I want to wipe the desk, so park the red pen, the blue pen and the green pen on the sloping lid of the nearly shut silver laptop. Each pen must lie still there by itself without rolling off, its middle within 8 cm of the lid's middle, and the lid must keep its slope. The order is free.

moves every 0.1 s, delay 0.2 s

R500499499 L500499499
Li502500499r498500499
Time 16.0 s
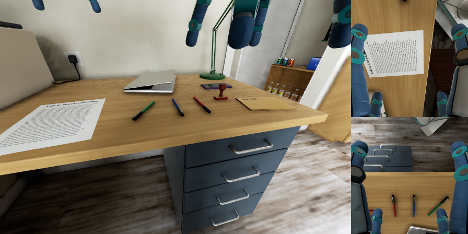C529 R520499294500600500415500552126t500427623i572500623m500572623r428500623e582460260 L447483324500600500585500448126t500573623i573500623m500427623r427500623e381457312

Li508500496r492500496
Li514500492r486500492
Li519500488r481500488
Li516500490
Li511500492r489500492
hold
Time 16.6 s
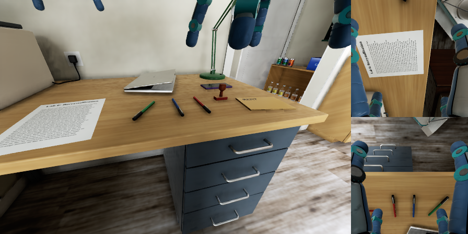C529 R520499293500600500415500552126t500427623i572500623m500572623r428500623e582460260 L447483324500600500585500448126t500573623i585500617m500427623r415500617e381457312

hold
L500499500t500499500m500501500
L505506504500499500500t500491500m500509500e503502504
L512516509500498500500t500488500m500512500e506504508
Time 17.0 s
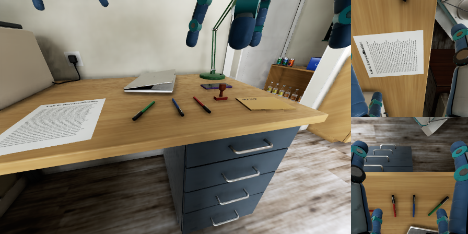C529 R520499294500600500415500552126t500427623i572500623m500572623r428500623e583460260 L447483324500600500585500448126t500573623i596500609m500427623r405500609e381457312

L519528516500496500500t500489500m500511500e512509514
L524537520500495500500t500492500m500511500e516514518
R499498500 L527542522501494499500t500494500m500511500e520520520
L527543523501494499500t500495500m500511500e523527521
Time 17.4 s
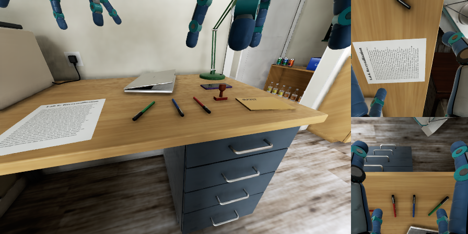C529 R520499294500600500415500552126t500427623i572500623m500572623r428500623e583461260 L453493329500600500588500452107t500560623i596500609m500440623r404500609e384459316

L527544524500494500500t500495500m500511500
L526546524500494500500t500494500m500511498
L524547522501494500500t500493500m500511495
L521547519501494499500t500492500m500512491
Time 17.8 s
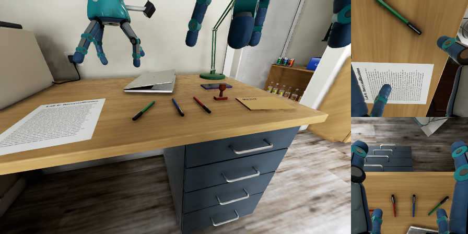C529 R520498294500600500415500552126t500427623i572500623m500572623r428500623e582460260 L465512340500600499592500460087t500553624i596500609m500453623r404500609e394470325

L515543513501494499500t500492499m500513490
L509538508501494500500t500492497m500511493
L504527504501495500500t500491494m500511496
L502516502500497499500t500490491m500510498
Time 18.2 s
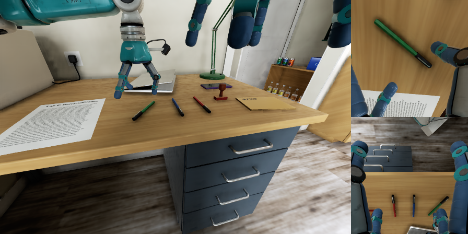C529 R520498294500600500415500552126t500427623i572500623m500572623r428500623e582460260 L473532347500600500595500468062t500544623i596500609m500468614r404500609e403483329

L500506501t500489491m500506499
Lt500490493m500505499
Lt500492497m500503500
L500498499t500494499
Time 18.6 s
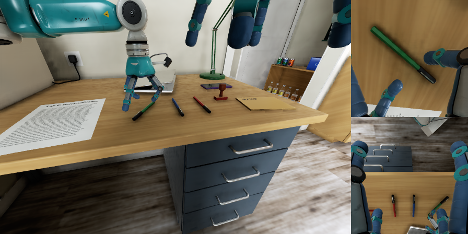C529 R520498294500600500415500552126t500427623i572500623m500572623r428500623e582460260 L474539348500600500596500472039t500531613i596500609m500478611r404500609e404488328

Lt500495500
Lt500495500
L500497499t500496498m500503498
L500496498t500493496i497500503m500509494r503500503
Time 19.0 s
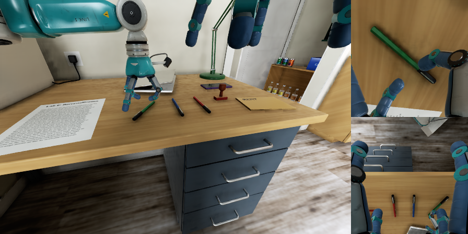C529 R520498294500600500415500552126t500427623i572500623m500572623r428500623e582460260 L474539348500600500596500472029t500523611i596500609m500480611r404500609e404488328

Lt500499499i501500500m500503499r499500500
Lt500497498i497500502m500506497r503500502
L499498500t500502502i501500499m500495503r499500499
Li502500498r498500498
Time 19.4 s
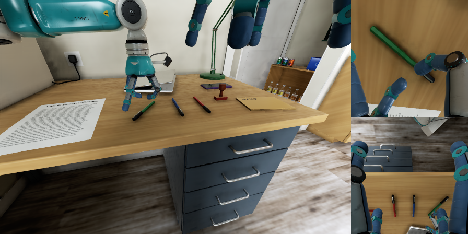C529 R520498294500600500415500552126t500427623i572500623m500572623r428500623e582460260 L474539348500600500596500472019t500518609i596500609m500486608r404500609e404488328

L499506499i503500497r497500497
L500520499i503500497r497500497
L500526499t500499500i502500498m500501500
L500520499t500496499i501500499m500505498r498500499
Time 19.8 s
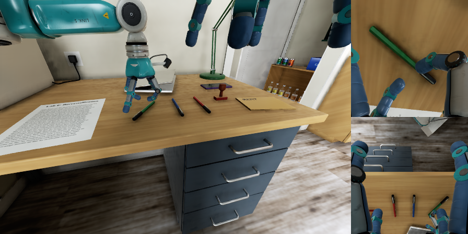C529 R520498294500600500415500552126t500427623i572500623m500572623r428500623e582460260 L474541348500600500596500472024t500519611i593500611m500482611r407500611e404488328

L500511499t500499500i503500497m500501500r497500497
L500505499t500497499i502500498m500504498r498500498
Lt500500501i504500497m500500501r498500498
L500499499t500498499i502500498m500503499r501500501
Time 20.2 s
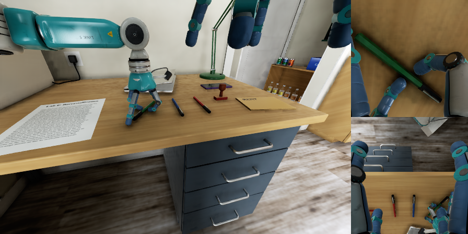C529 R520498294500600500415500552126t500427623i572500623m500572623r428500623e582460260 L474549348500600500596500472020t500517610i592500612m500484610r406500610e404492327

Lt500501501m500498502r499500499
Lt500497501i502500498m500502501
Lt500496501m500503501
Lm500504501
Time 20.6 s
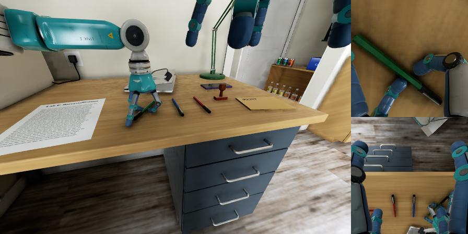C529 R520498294500600500415500552126t500427623i572500623m500572623r428500623e582460260 L474550348500600500596500472017t500516610i594500610m500485610r405500609e404493327

Lt500496500m500504500
Lt500496500m500504500
Lt500496500m500505500
Lt500501500m500501500
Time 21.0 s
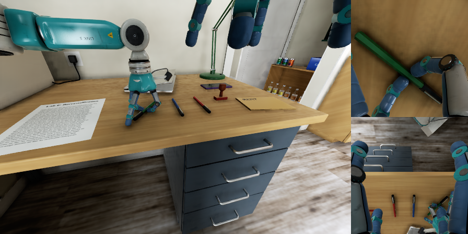C529 R520498294500600500415500552126t500427623i572500623m500572623r428500623e582460260 L474550348500600500596500472009t500511611i596500609m500489611r404500609e404493327

Lt500499498i499500501m500503497r501500501
Lt500496497i495500504m500506495r504500504
Lt500495496m500507494r505500504
Li495500504m500506496r505500504
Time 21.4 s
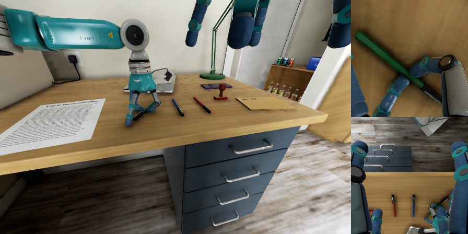C529 R520498294500600500415500552126t500427623i572500623m500572623r428500623e582460260 L474550348500600500596500472007t500510611i596500609m500490610r404500609e404493327

Lt500498499i495500504m500504499r505500504
L500495500i495500504m500503500r505500504
L499490501501499500500i495500504m500503499r505500504
L499481502501494499500i494500504r505500504
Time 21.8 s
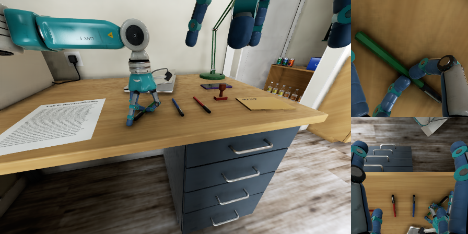C529 R520498294500600500415500552126t500427623i572500623m500572623r428500623e582460260 L474549348500600500596500472004t500509609i592500612m500492610r408500612e404493327

L498472506501487497500i495500503
L496466516501481495500i497500502m500502499r501500500
L493464526502476494500i498500501r498500498
L492469534502474493500t500498500i499500500r497500497
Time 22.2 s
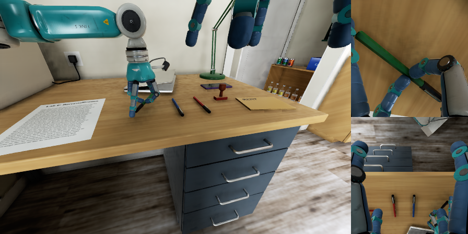C529 R520498294500600500415500552126t500427623i572500623m500572623r428500623e582460260 L473541350503600502599497485004t500509610i585500617m500492610r413500616e403489328

L493476538502474493500i501500499
L493483541502475493500r495500496
L492487543502475493500i503500499
L491490544502474493500i502500499r494500496
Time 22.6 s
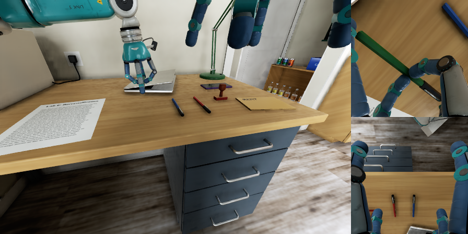C529 R520498294500600500415500552126t500427623i572500623m500572623r428500623e582460260 L471529365512599507597487522004t500509611i584500617m500492611r415500617e401484328

L491492544502474494500
L491494544503474494500i501500499
L492495545503474494500i501500499
L492496545503475493500
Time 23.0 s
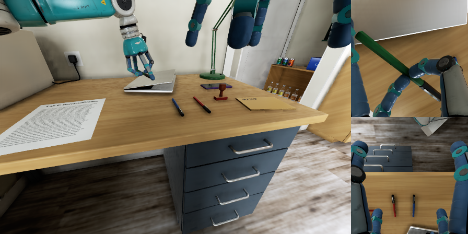C529 R520498294500600500415500552126t500427623i572500623m500572623r428500623e582460260 L467526385517597515579477556004t500509611i586500616m500491611r411500615e403483329

L492499544502475493500
L492501545502474493500
L494503545503474494500
L496508543503474494500
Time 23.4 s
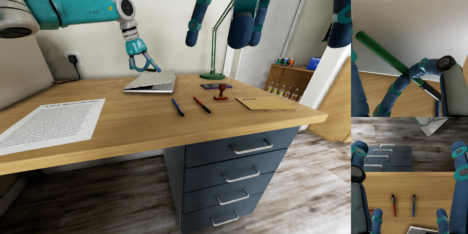C529 R520498294500600500415500552126t500427623i572500623m500572623r428500623e582460260 L464526405519595525550469581004t500509611i587500615m500491611r410500614e411484332

L497513539503475494500
L499516529503478495500
L501515518502482496500
L501511510502488497500
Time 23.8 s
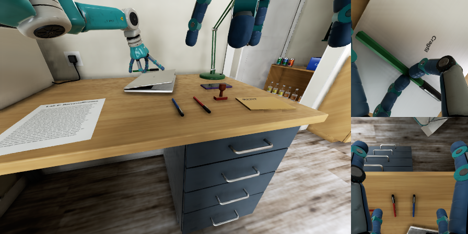C529 R520498294500600500415500552126t500427623i572500623m500572623r428500623e582460260 L462531422517592534514463592004t500509611i587500615m500491611r410500614e426484336

L501506505
L501502501501498500500
hold
L499498499
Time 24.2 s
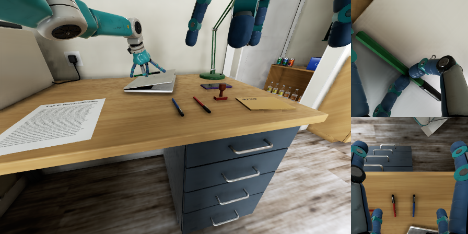C529 R520498294500600500415500552126t500427623i572500623m500572623r428500623e582460260 L462536427515591538499462592004t500509611i587500615m500491611r410500614e435484336

hold
hold
hold
L499501499499500501500
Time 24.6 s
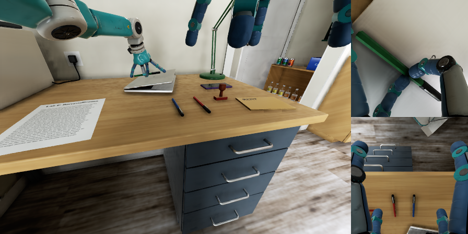C529 R520498294500600500415500552126t500427623i572500623m500572623r428500623e582460260 L462536427514591539498461592004t500509611i587500615m500491611r410500614e435484336

L499504499499499502500
L500504499
L500503499t500499499m500502499
Lm500501500
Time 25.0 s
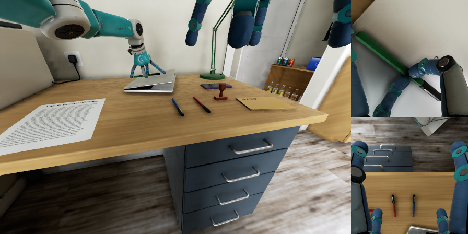C529 R520498294500600500415500552126t500427623i572500623m500572623r428500623e582460260 L462537426512592538498462593004t500509611i587500615m500491611r410500614e437484336

Lt500501500m500499500r499500500
Lt500502500m500498500
Lt500504500m500496500
Lt500506500i502500499m500494500r499500499
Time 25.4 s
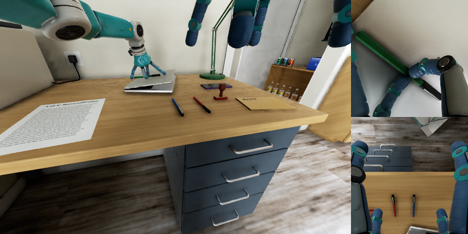C529 R520498294500600500415500552126t500427623i572500623m500572623r428500623e582460260 L462538426512592538498462593005t500509611i587500615m500491611r410500614e437484336

Li505500496r496500497
Li506500495r495500496
Li506500495
Lr498500498
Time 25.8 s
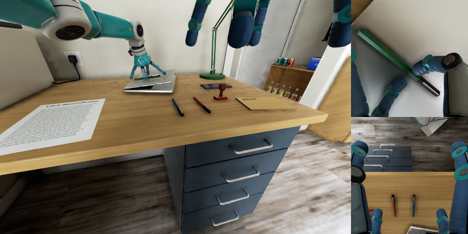C529 R520498294500600500415500552126t500427623i572500623m500572623r428500623e582460260 L462538426512592538498462593016t500515611i590500613m500486611r408500612e437484336

Li503500498r498500498
hold
Li501500499r497500497
L500497499
L501488498
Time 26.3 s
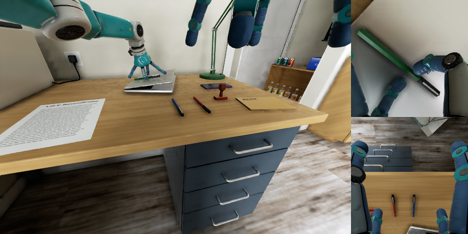C529 R520498294500600500415500552126t500427623i572500623m500572623r428500623e582460260 L462538426512592538498462593018t500516611i596500609m500485611r406500611e437484336

L504478494500501500500
L515472481499506502500
L526472468497512504500t500504500m500496500
L535480457496519505500
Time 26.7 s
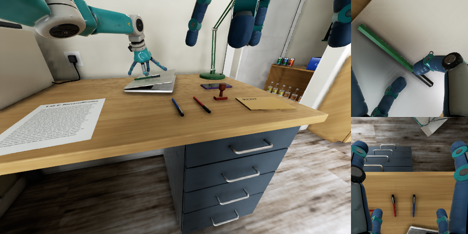C529 R520498294500600500415500552126t500427623i572500623m500572623r428500623e582460260 L464532425513592538500462593018t500516611i596500608m500485611r406500611e434483336

L541488452495523506500t500503500
L542493450495525507500
L544494451495525507500
L544497450495525507500
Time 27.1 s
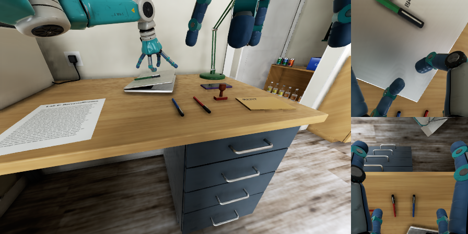C529 R520498294500600500415500552126t500427623i572500623m500572623r428500623e582460260 L480525406514595529529469590025t500519611i596500608m500481611r406500611e426483336

L545500450495525506500e520506501
L545502451495525506500
L544505452495525507500
L544509453495525507500
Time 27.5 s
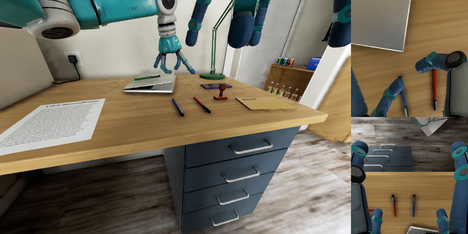C529 R520498294500600500415500552126t500427623i572500623m500572623r428500623e582460260 L499525385513598517563479575025t500519611i596500608m500481611r406500611e431484336

L542513455495524507500
L534518463495524507500
L525521472495524506500
L514520484496519505500
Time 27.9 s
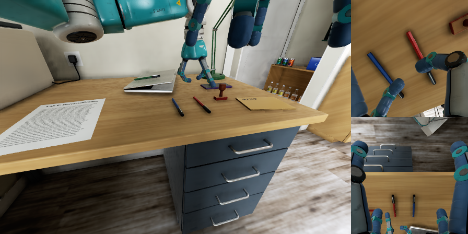C529 R520498294500600500415500552126t500427623i572500623m500572623r428500623e582460260 L517530365506600506588492548025t500519611i596500608m500481611r406500611e445486335

L506515494498513504500
L501508499499507502500
L500502499
hold
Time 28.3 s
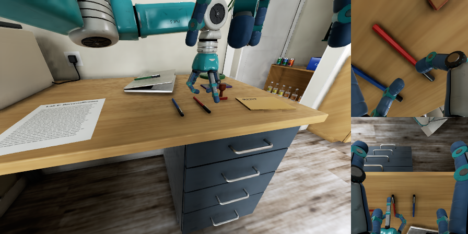C529 R520498294500600500415500552126t500427623i572500623m500572623r428500623e582460260 L522538360499600500597500524025t500519611i596500608m500481611r406500611e455489333

hold
L499512500
L499524500
L500524499t500497499i499500501m500504498r498500498
L500516499t500498500i501500500m500502500r497500497
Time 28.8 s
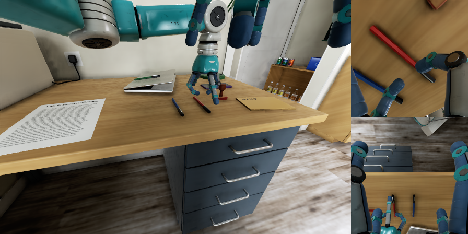C529 R520498294500600500415500552126t500427623i572500623m500572623r428500623e582460260 L522541360500600500597500523025t500519611i596500608m500481611r406500611e455490333

L500509499t500498499i499500501m500503498r498500498
L499504500t500501501i501500500m500499501r497500497
Lt500498499i499500501m500503499r497500498
Lt500496498i498500501m500506497r499500499
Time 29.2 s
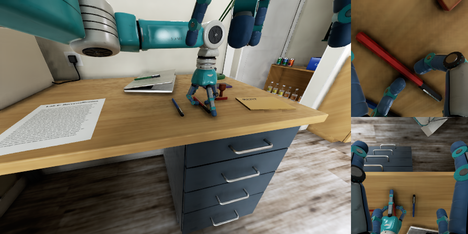C529 R520498294500600500415500552126t500427623i572500623m500572623r428500623e582460260 L522549360500600500597500523021t500517611i597500608m500483610r407500611e456494332

L500499499t500497501i501500499m500502501r497500497
Lt500497501m500503501
Lt500497501m500502502
Lt500496501m500504501
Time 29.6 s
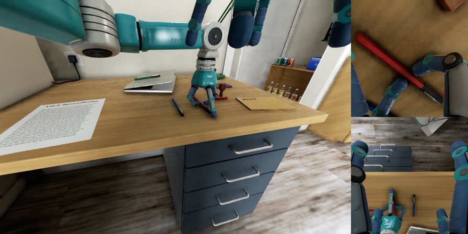C529 R520498294500600500415500552126t500427623i572500623m500572623r428500623e582460260 L522550360500600500597500523014t500514610i594500610m500487609r406500611e456494332

Lt500496500m500504500
Lt500496500m500505500
Lt500500499m500501500
Lt500498498i499500501m500504497r501500501
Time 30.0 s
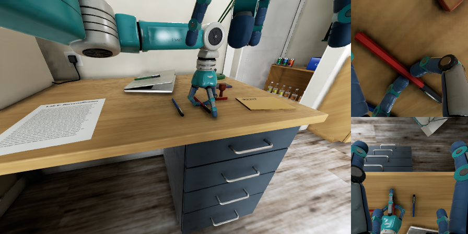C529 R520498294500600500415500552126t500427623i572500623m500572623r428500623e582460260 L522549360500600500597500523008t500511611i596500608m500489611r404500609e456494332

Lt500496497i495500504m500506495r504500503
Lt500495496m500508494r505500504
Li495500504r505500504
Lt500496498i495500504m500506497r505500504
Lt500498499i495500504m500503498r505500504
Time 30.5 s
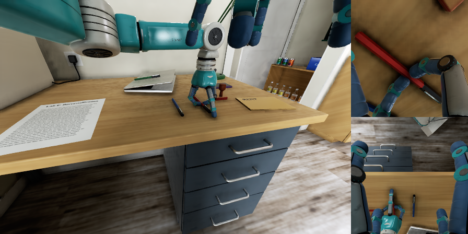C529 R520498294500600500415500552126t500427623i572500623m500572623r428500623e582460260 L522550360500600500597500523005t500509610i593500611m500491610r408500611e456494332

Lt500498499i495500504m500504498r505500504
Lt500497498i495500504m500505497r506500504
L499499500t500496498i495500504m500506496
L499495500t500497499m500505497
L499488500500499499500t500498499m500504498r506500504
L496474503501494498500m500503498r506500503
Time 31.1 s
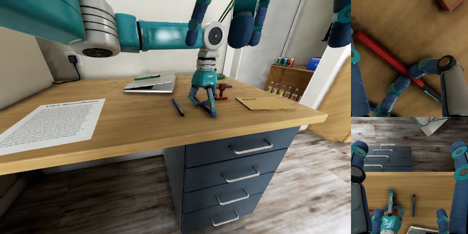C529 R520498294500600500415500552126t500427623i572500623m500572623r428500623e582460260 L522549360500600500597500523004t500509610i590500614m500492610r411500614e456494332

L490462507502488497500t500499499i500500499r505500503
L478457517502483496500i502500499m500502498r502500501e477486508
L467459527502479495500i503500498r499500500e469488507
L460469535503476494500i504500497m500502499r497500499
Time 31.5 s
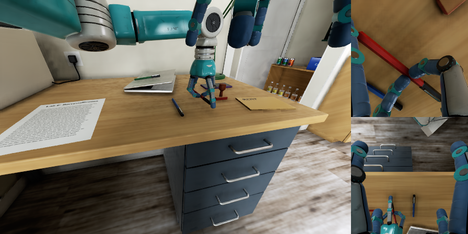C529 R520498294500600500415500552126t500427623i572500623m500572623r428500623e582460260 L520540361502600502595497532004t500509610i586500617m500491611r418500618e452490334

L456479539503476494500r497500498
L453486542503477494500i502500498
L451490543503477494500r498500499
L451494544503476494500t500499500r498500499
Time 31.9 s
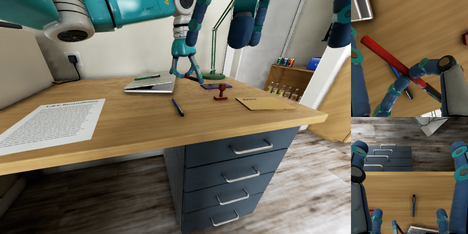C529 R520498294500600500415500552126t500427623i572500623m500572623r428500623e582460260 L505527376509599507578488561004t500509610i588500615m500491611r416500617e438485336

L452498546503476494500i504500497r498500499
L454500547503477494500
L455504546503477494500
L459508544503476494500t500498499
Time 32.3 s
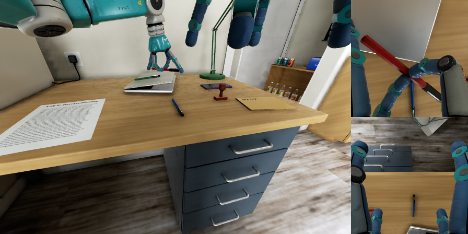C529 R520498294500600500415500552126t500427623i572500623m500572623r428500623e582460260 L484524395514598516551479584004t500509611i587500616m500491611r414500616e427483336

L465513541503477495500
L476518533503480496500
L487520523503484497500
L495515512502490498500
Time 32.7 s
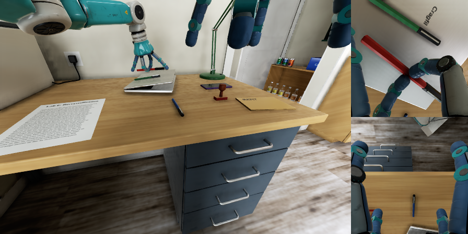C529 R520498294500600500415500552126t500427623i572500623m500572623r428500623e582460260 L466528415516596524517473595004t500509611i590500614m500491611r413500616e428482336

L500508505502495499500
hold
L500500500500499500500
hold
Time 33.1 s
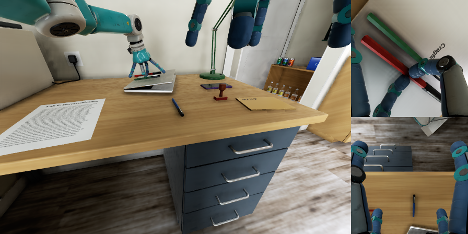C529 R520498294500600500415500552126t500427623i572500623m500572623r428500623e582460260 L463535422515594529500470596004t500509611i590500614m500491611r413500616e435483336

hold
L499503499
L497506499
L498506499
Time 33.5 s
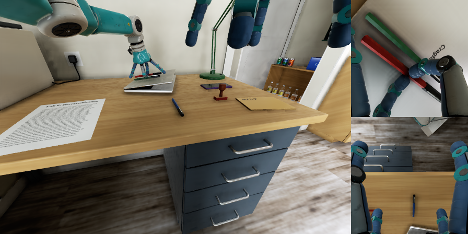C529 R520498294500600500415500552126t500427623i572500623m500572623r428500623e582460260 L463536422515594529499470596004t500509611i590500614m500491611r413500616e436483336

L498503500t500499499m500502499
Li501500500m500501500
L500499499t500501500m500499500
Lt500503500m500498500
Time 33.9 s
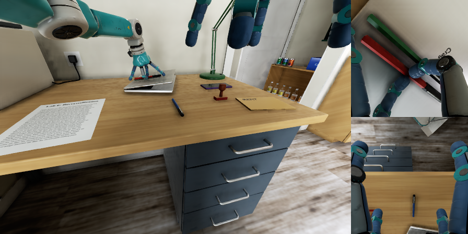C529 R520498294500600500415500552126t500427623i572500623m500572623r428500623e582460260 L462539422514595529499471596004t500509611i590500614m500491611r413500616e436484336

Lt500504500i500500501m500496500
Lt500506500i501500500m500494500r498500498
Li503500497r494500496
Li504500496r493500495
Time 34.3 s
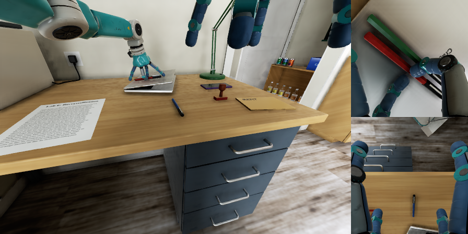C529 R520498294500600500415500552126t500427623i572500623m500572623r428500623e582460260 L462539422514594529499470596008t500511611i590500613m500489611r413500616e436484336

Li505500496r494500495
Li504500497r496500497
hold
Li501500499
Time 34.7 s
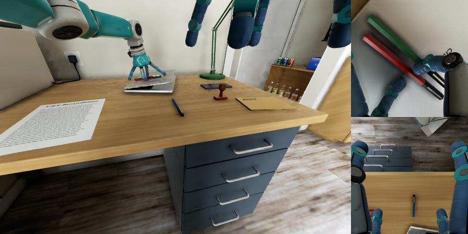C529 R520498294500600500415500552126t500427623i572500623m500572623r428500623e582460260 L462539422514594529499470596017t500516611i594500611m500485611r406500611e436484336

Lr497500497
L500496499
L500489498
L502480495500501500500r498500498
L508473484500506501500i502500498
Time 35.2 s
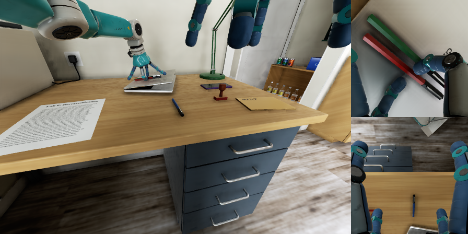C529 R520498294500600500415500552126t500427623i572500623m500572623r428500623e582460260 L462538422514595529499470596018t500516611i595500610m500485611r406500611e436484336

L515471471499512503500t500504500m500496500r498500498
L521477459497518504500
L526485452496523505500t500503500e480504496
L528492448497525506500r498500498
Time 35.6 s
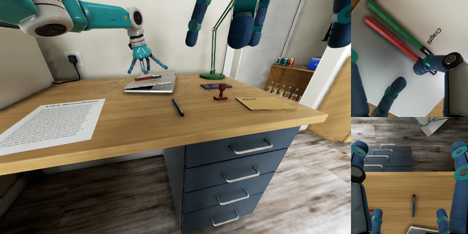C529 R520498294500600500415500552126t500427623i572500623m500572623r428500623e582460260 L466529416515595528508471595019t500516611i595500610m500484611r407500611e426483336

L528495447497525506500
L529498447496525506500
L531500448496525506500r498500498
L531504449496526506500
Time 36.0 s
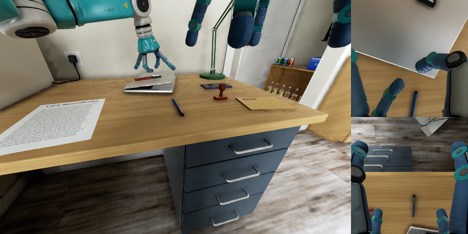C529 R520498294500600500415500552126t500427623i572500623m500572623r428500623e582460260 L477525394515597519543477587025t500519611i595500610m500481611r408500612e419484334

L530507450497525506500r498500498
L528511450497525506500
L526515453496525506500
L521519462496525506500
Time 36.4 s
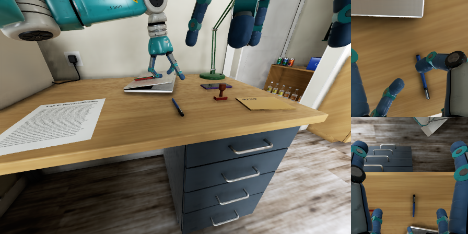C529 R520498294500600500415500552126t500427623i572500623m500572623r428500623e582460260 L490527372510599509574486566026t500520611i595500610m500481611r409500613e421486334

L515521473497523506500
L508519486498519505500
L503514494498513503500
L500507498499507501500
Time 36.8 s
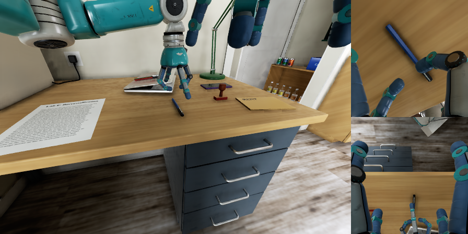C529 R520498294500600500415500552126t500427623i572500623m500572623r428500623e582460260 L499535356503600502593497535026t500520611i595500610m500481611r410500614e429490335

hold
hold
hold
L500511500
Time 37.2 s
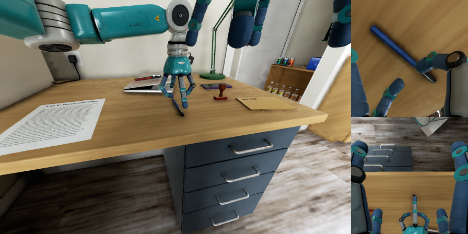C529 R520498294500600500415500552126t500427623i572500623m500572623r428500623e582460260 L500539354500600500597500523026t500520611i595500610m500481611r410500614e431491335

L500523499i501500499r494500495
L500523499t500498499m500504498
L500514500t500497500m500502500
L499508500t500498499m500503498
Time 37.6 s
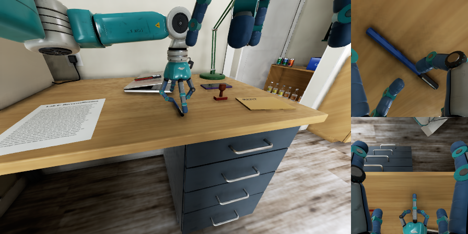C529 R520498294500600500415500552126t500427623i572500623m500572623r428500623e582460260 L500545355500600500597500523026t500520611i595500610m500481611r409500613e431494334

L499504499t500499501i502500498m500500501
Lt500499499m500503499
L500499499t500501501m500499501
Lt500498499i502500499m500503499
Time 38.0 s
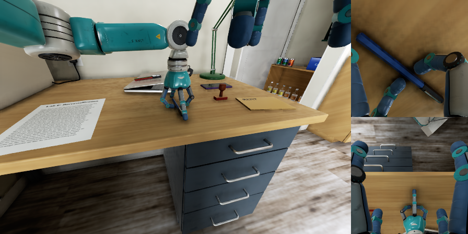C529 R520498294500600500415500552126t500427623i572500623m500572623r428500623e582460260 L500549355500600500597500523021t500517611i594500610m500483610r404500609e431496333

Lt500498501i502500498m500502501
Lt500496501i502500498m500504501
Lt500496501m500504501
Lt500496500m500505500
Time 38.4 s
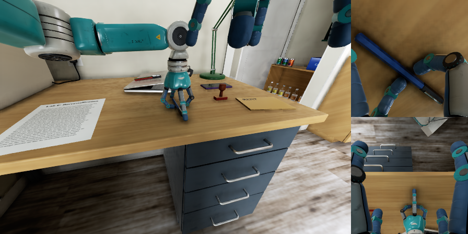C529 R520498294500600500415500552126t500427623i572500623m500572623r428500623e582460260 L500550355500600500597500523017t500516611i595500610m500485610r404500609e431496333

Lt500495500m500505500
Lt500495500m500505500
Lt500500499m500501500
Lt500499498i499500501m500504497
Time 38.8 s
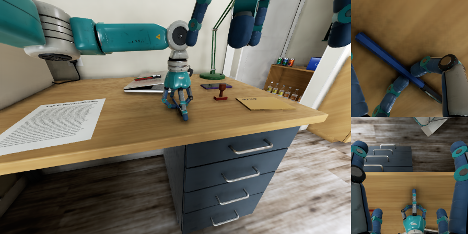C529 R520498294500600500415500552126t500427623i572500623m500572623r428500623e582460260 L500549355500600500597500523008t500511611i596500609m500490611r404500609e431496333

Lt500497496i495500504m500507494r503500502
Lt500495496m500508494r506500505
Li495500504
Lt500497499i495500504m500504498r505500504
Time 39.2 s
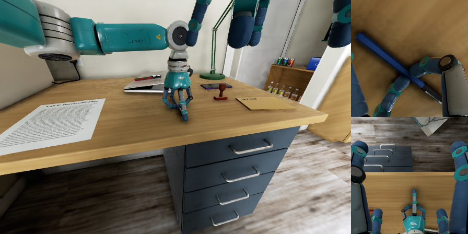C529 R520498294500600500415500552126t500427623i572500623m500572623r428500623e582460260 L500550355500600500597500523006t500510611i595500610m500491611r405500610e431496333

L500498500i495500504r505500504
L499495500i495500504r505500504
L498489500500499500500i494500504r505500504
L497478503501494499500r503500502
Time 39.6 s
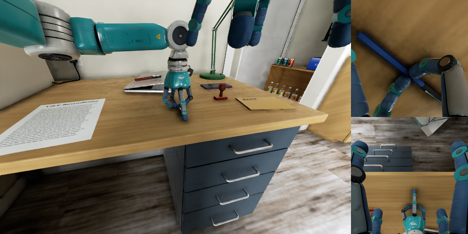C529 R520498294500600500415500552126t500427623i572500623m500572623r428500623e582460260 L500549355500600500597500523004t500509610i591500613m500492610r409500613e431496333

L494468508501488498500m500503498r500500499
L486463518501483496500i497500501m500503499
L479463529502479495500i499500501m500502499r496500497
L475469537502476495500
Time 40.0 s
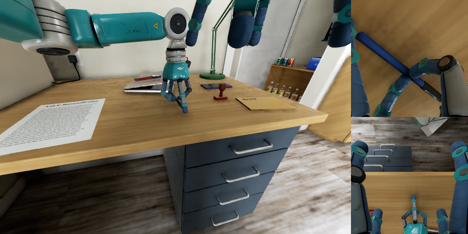C529 R520498294500600500415500552126t500427623i572500623m500572623r428500623e582460260 L499541356502600501595498532004t500509610i585500617m500492610r415500617e429492334

L474477541502476495500t500499499i502500499r495500496
L473485543502476495500r495500496
L472490543502477495500i502500498
L470494544502477495500
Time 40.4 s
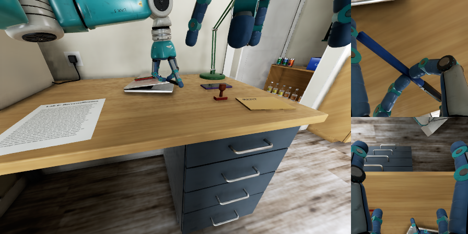C529 R520498294500600500415500552126t500427623i572500623m500572623r428500623e582460260 L489529371508600505578490561004t500509610i584500618m500492611r414500617e422485335

L470496545502476495500t500499500i502500499
L471498546503476495500r495500496
L473500547503477495500
L475505546503477495500
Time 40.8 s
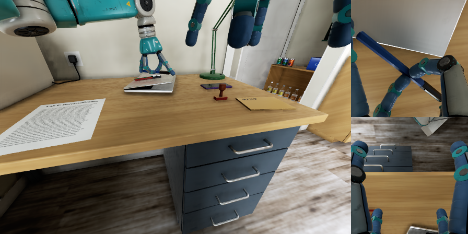C529 R520498294500600500415500552126t500427623i572500623m500572623r428500623e582460260 L477526391513599511551484584004t500509611i586500616m500492611r414500617e419483334

L478511543502477495500
L484516532502480496500t500498499i501500499
L492518520502484497500
L497514511502489498500
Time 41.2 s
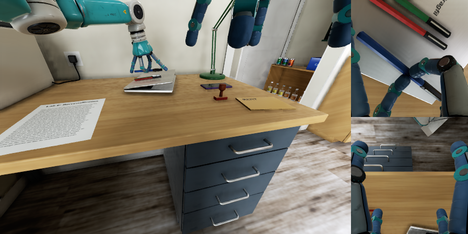C529 R520498294500600500415500552126t500427623i572500623m500572623r428500623e582460260 L466529411515597519518479596004t500509611i587500616m500492611r413500616e426482336

L500508504
L500503501501498500500
hold
L500499499
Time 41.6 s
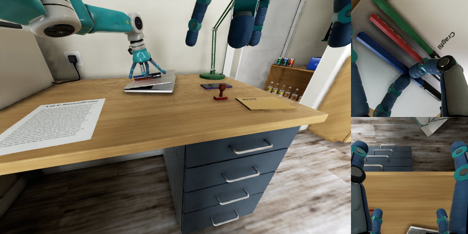C529 R520498294500600500415500552126t500427623i572500623m500572623r428500623e582460260 L464535417515596523501477597004t500509611i588500615m500492611r413500616e432483336

hold
hold
L499502499500500499500
L500506499500500498500
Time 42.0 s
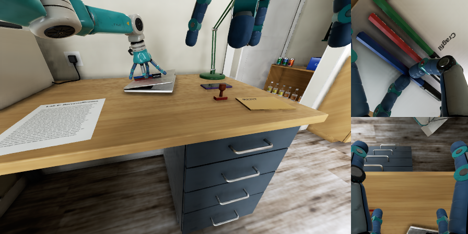C529 R520498294500600500415500552126t500427623i572500623m500572623r428500623e582460260 L464536417514596524500476597004t500509611i588500615m500492611r413500616e432484336

L500506499
L500503499t500499499m500502499r497500498
Lm500501500r499500499
Lt500501500m500499500r500500501
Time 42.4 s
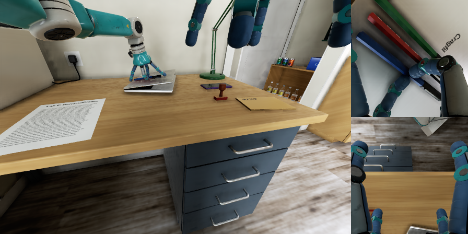C529 R520498294500600500415500552126t500427623i572500623m500572623r428500623e582460260 L464538417516596523499476597004t500509611i588500615m500492611r413500616e432485336

Lt500503500m500498500
Lt500504500m500496500
Lt500505500i501500499m500494500r499500499
Lt500504500i505500497r495500496
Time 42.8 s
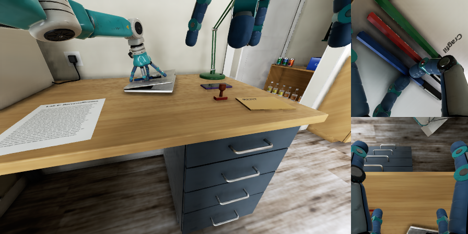C529 R520498294500600500415500552126t500427623i572500623m500572623r428500623e582460260 L464539417516596524499476597006t500510611i588500615m500491611r412500615e432485336

Li506500495r496500497
Li506500495m500498500
Lr493500494
Li503500498
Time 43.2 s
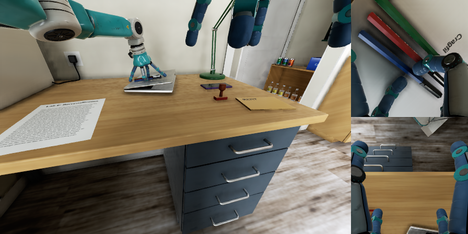C529 R520498294500600500415500552126t500427623i572500623m500572623r428500623e582460260 L464539417516596524499476597016t500515611i592500612m500485611r412500615e432485336

Lr494500495
Lr495500495
Lr497500497
Lr497500497
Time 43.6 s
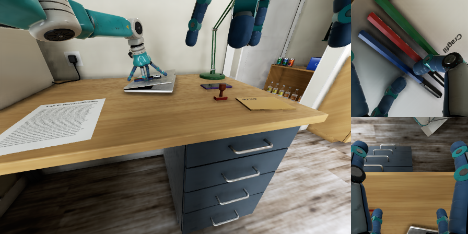C529 R520498294500600500415500552126t500427623i572500623m500572623r428500623e582460260 L464539417516596524499476597018t500515611i596500608m500485611r407500611e432485336

L500497499
L499489499r497500497
L499479497r497500497
L498468492498500502500
L497460485494501504500t500504500m500496500
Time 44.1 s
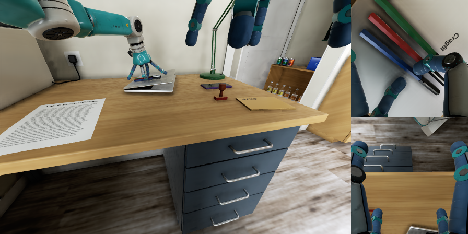C529 R520498294500600500415500552126t500427623i572500623m500572623r428500623e582460260 L464536417516596524499476597018t500515611i596500609m500484611r407500611e431485336

L496458475492501505500t500513500m500487500e489485501
L494460467490501506500t500517503m500480506
L492467465489501507500t500515505
L493472468490501507500
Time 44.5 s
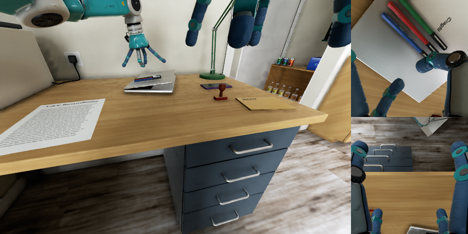C529 R520498294500600500415500552126t500427623i572500623m500572623r428500623e582460260 L463520409510598515501485599032t500523611i596500609m500478611r407500611e427478336

L495480474492500506500
L496486481494500504500
L497492490496500502500m500499500
hold
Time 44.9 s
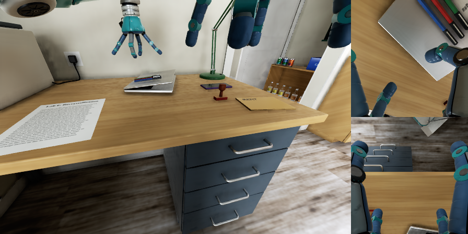C529 R520498294500600500415500552126t500427623i572500623m500572623r428500623e582460260 L460510396501600502503498600057t500535616i596500609m500464617r407500611e421474336

L500499499t500501500
Lt500502501
hold
hold
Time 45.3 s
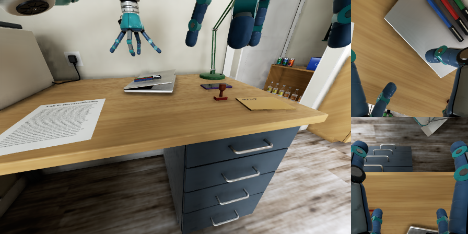C529 R520498294500600500415500552126t500427623i572500623m500572623r428500623e582460260 L459509395500600500503500600058t500535616i596500609m500464617r407500611e421473336

hold
hold
hold
hold
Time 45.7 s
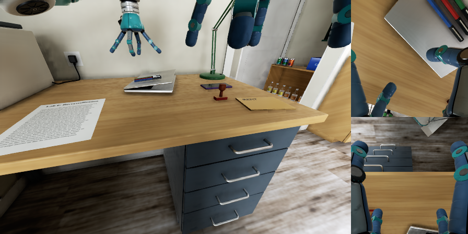C529 R520498294500600500415500552126t500427623i572500623m500572623r428500623e582460260 L459509395500600500503500600060t500537617i596500609m500464617r407500611e421473336

hold
hold
hold
hold
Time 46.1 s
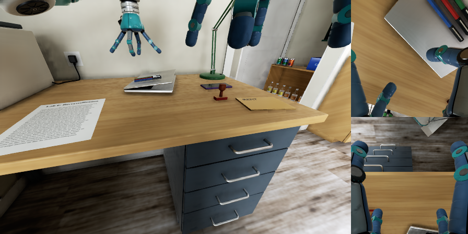C529 R520498294500600500415500552126t500427623i572500623m500572623r428500623e582460260 L459509395500600500503500600060t500537617i596500609m500464617r407500611e421473336

done
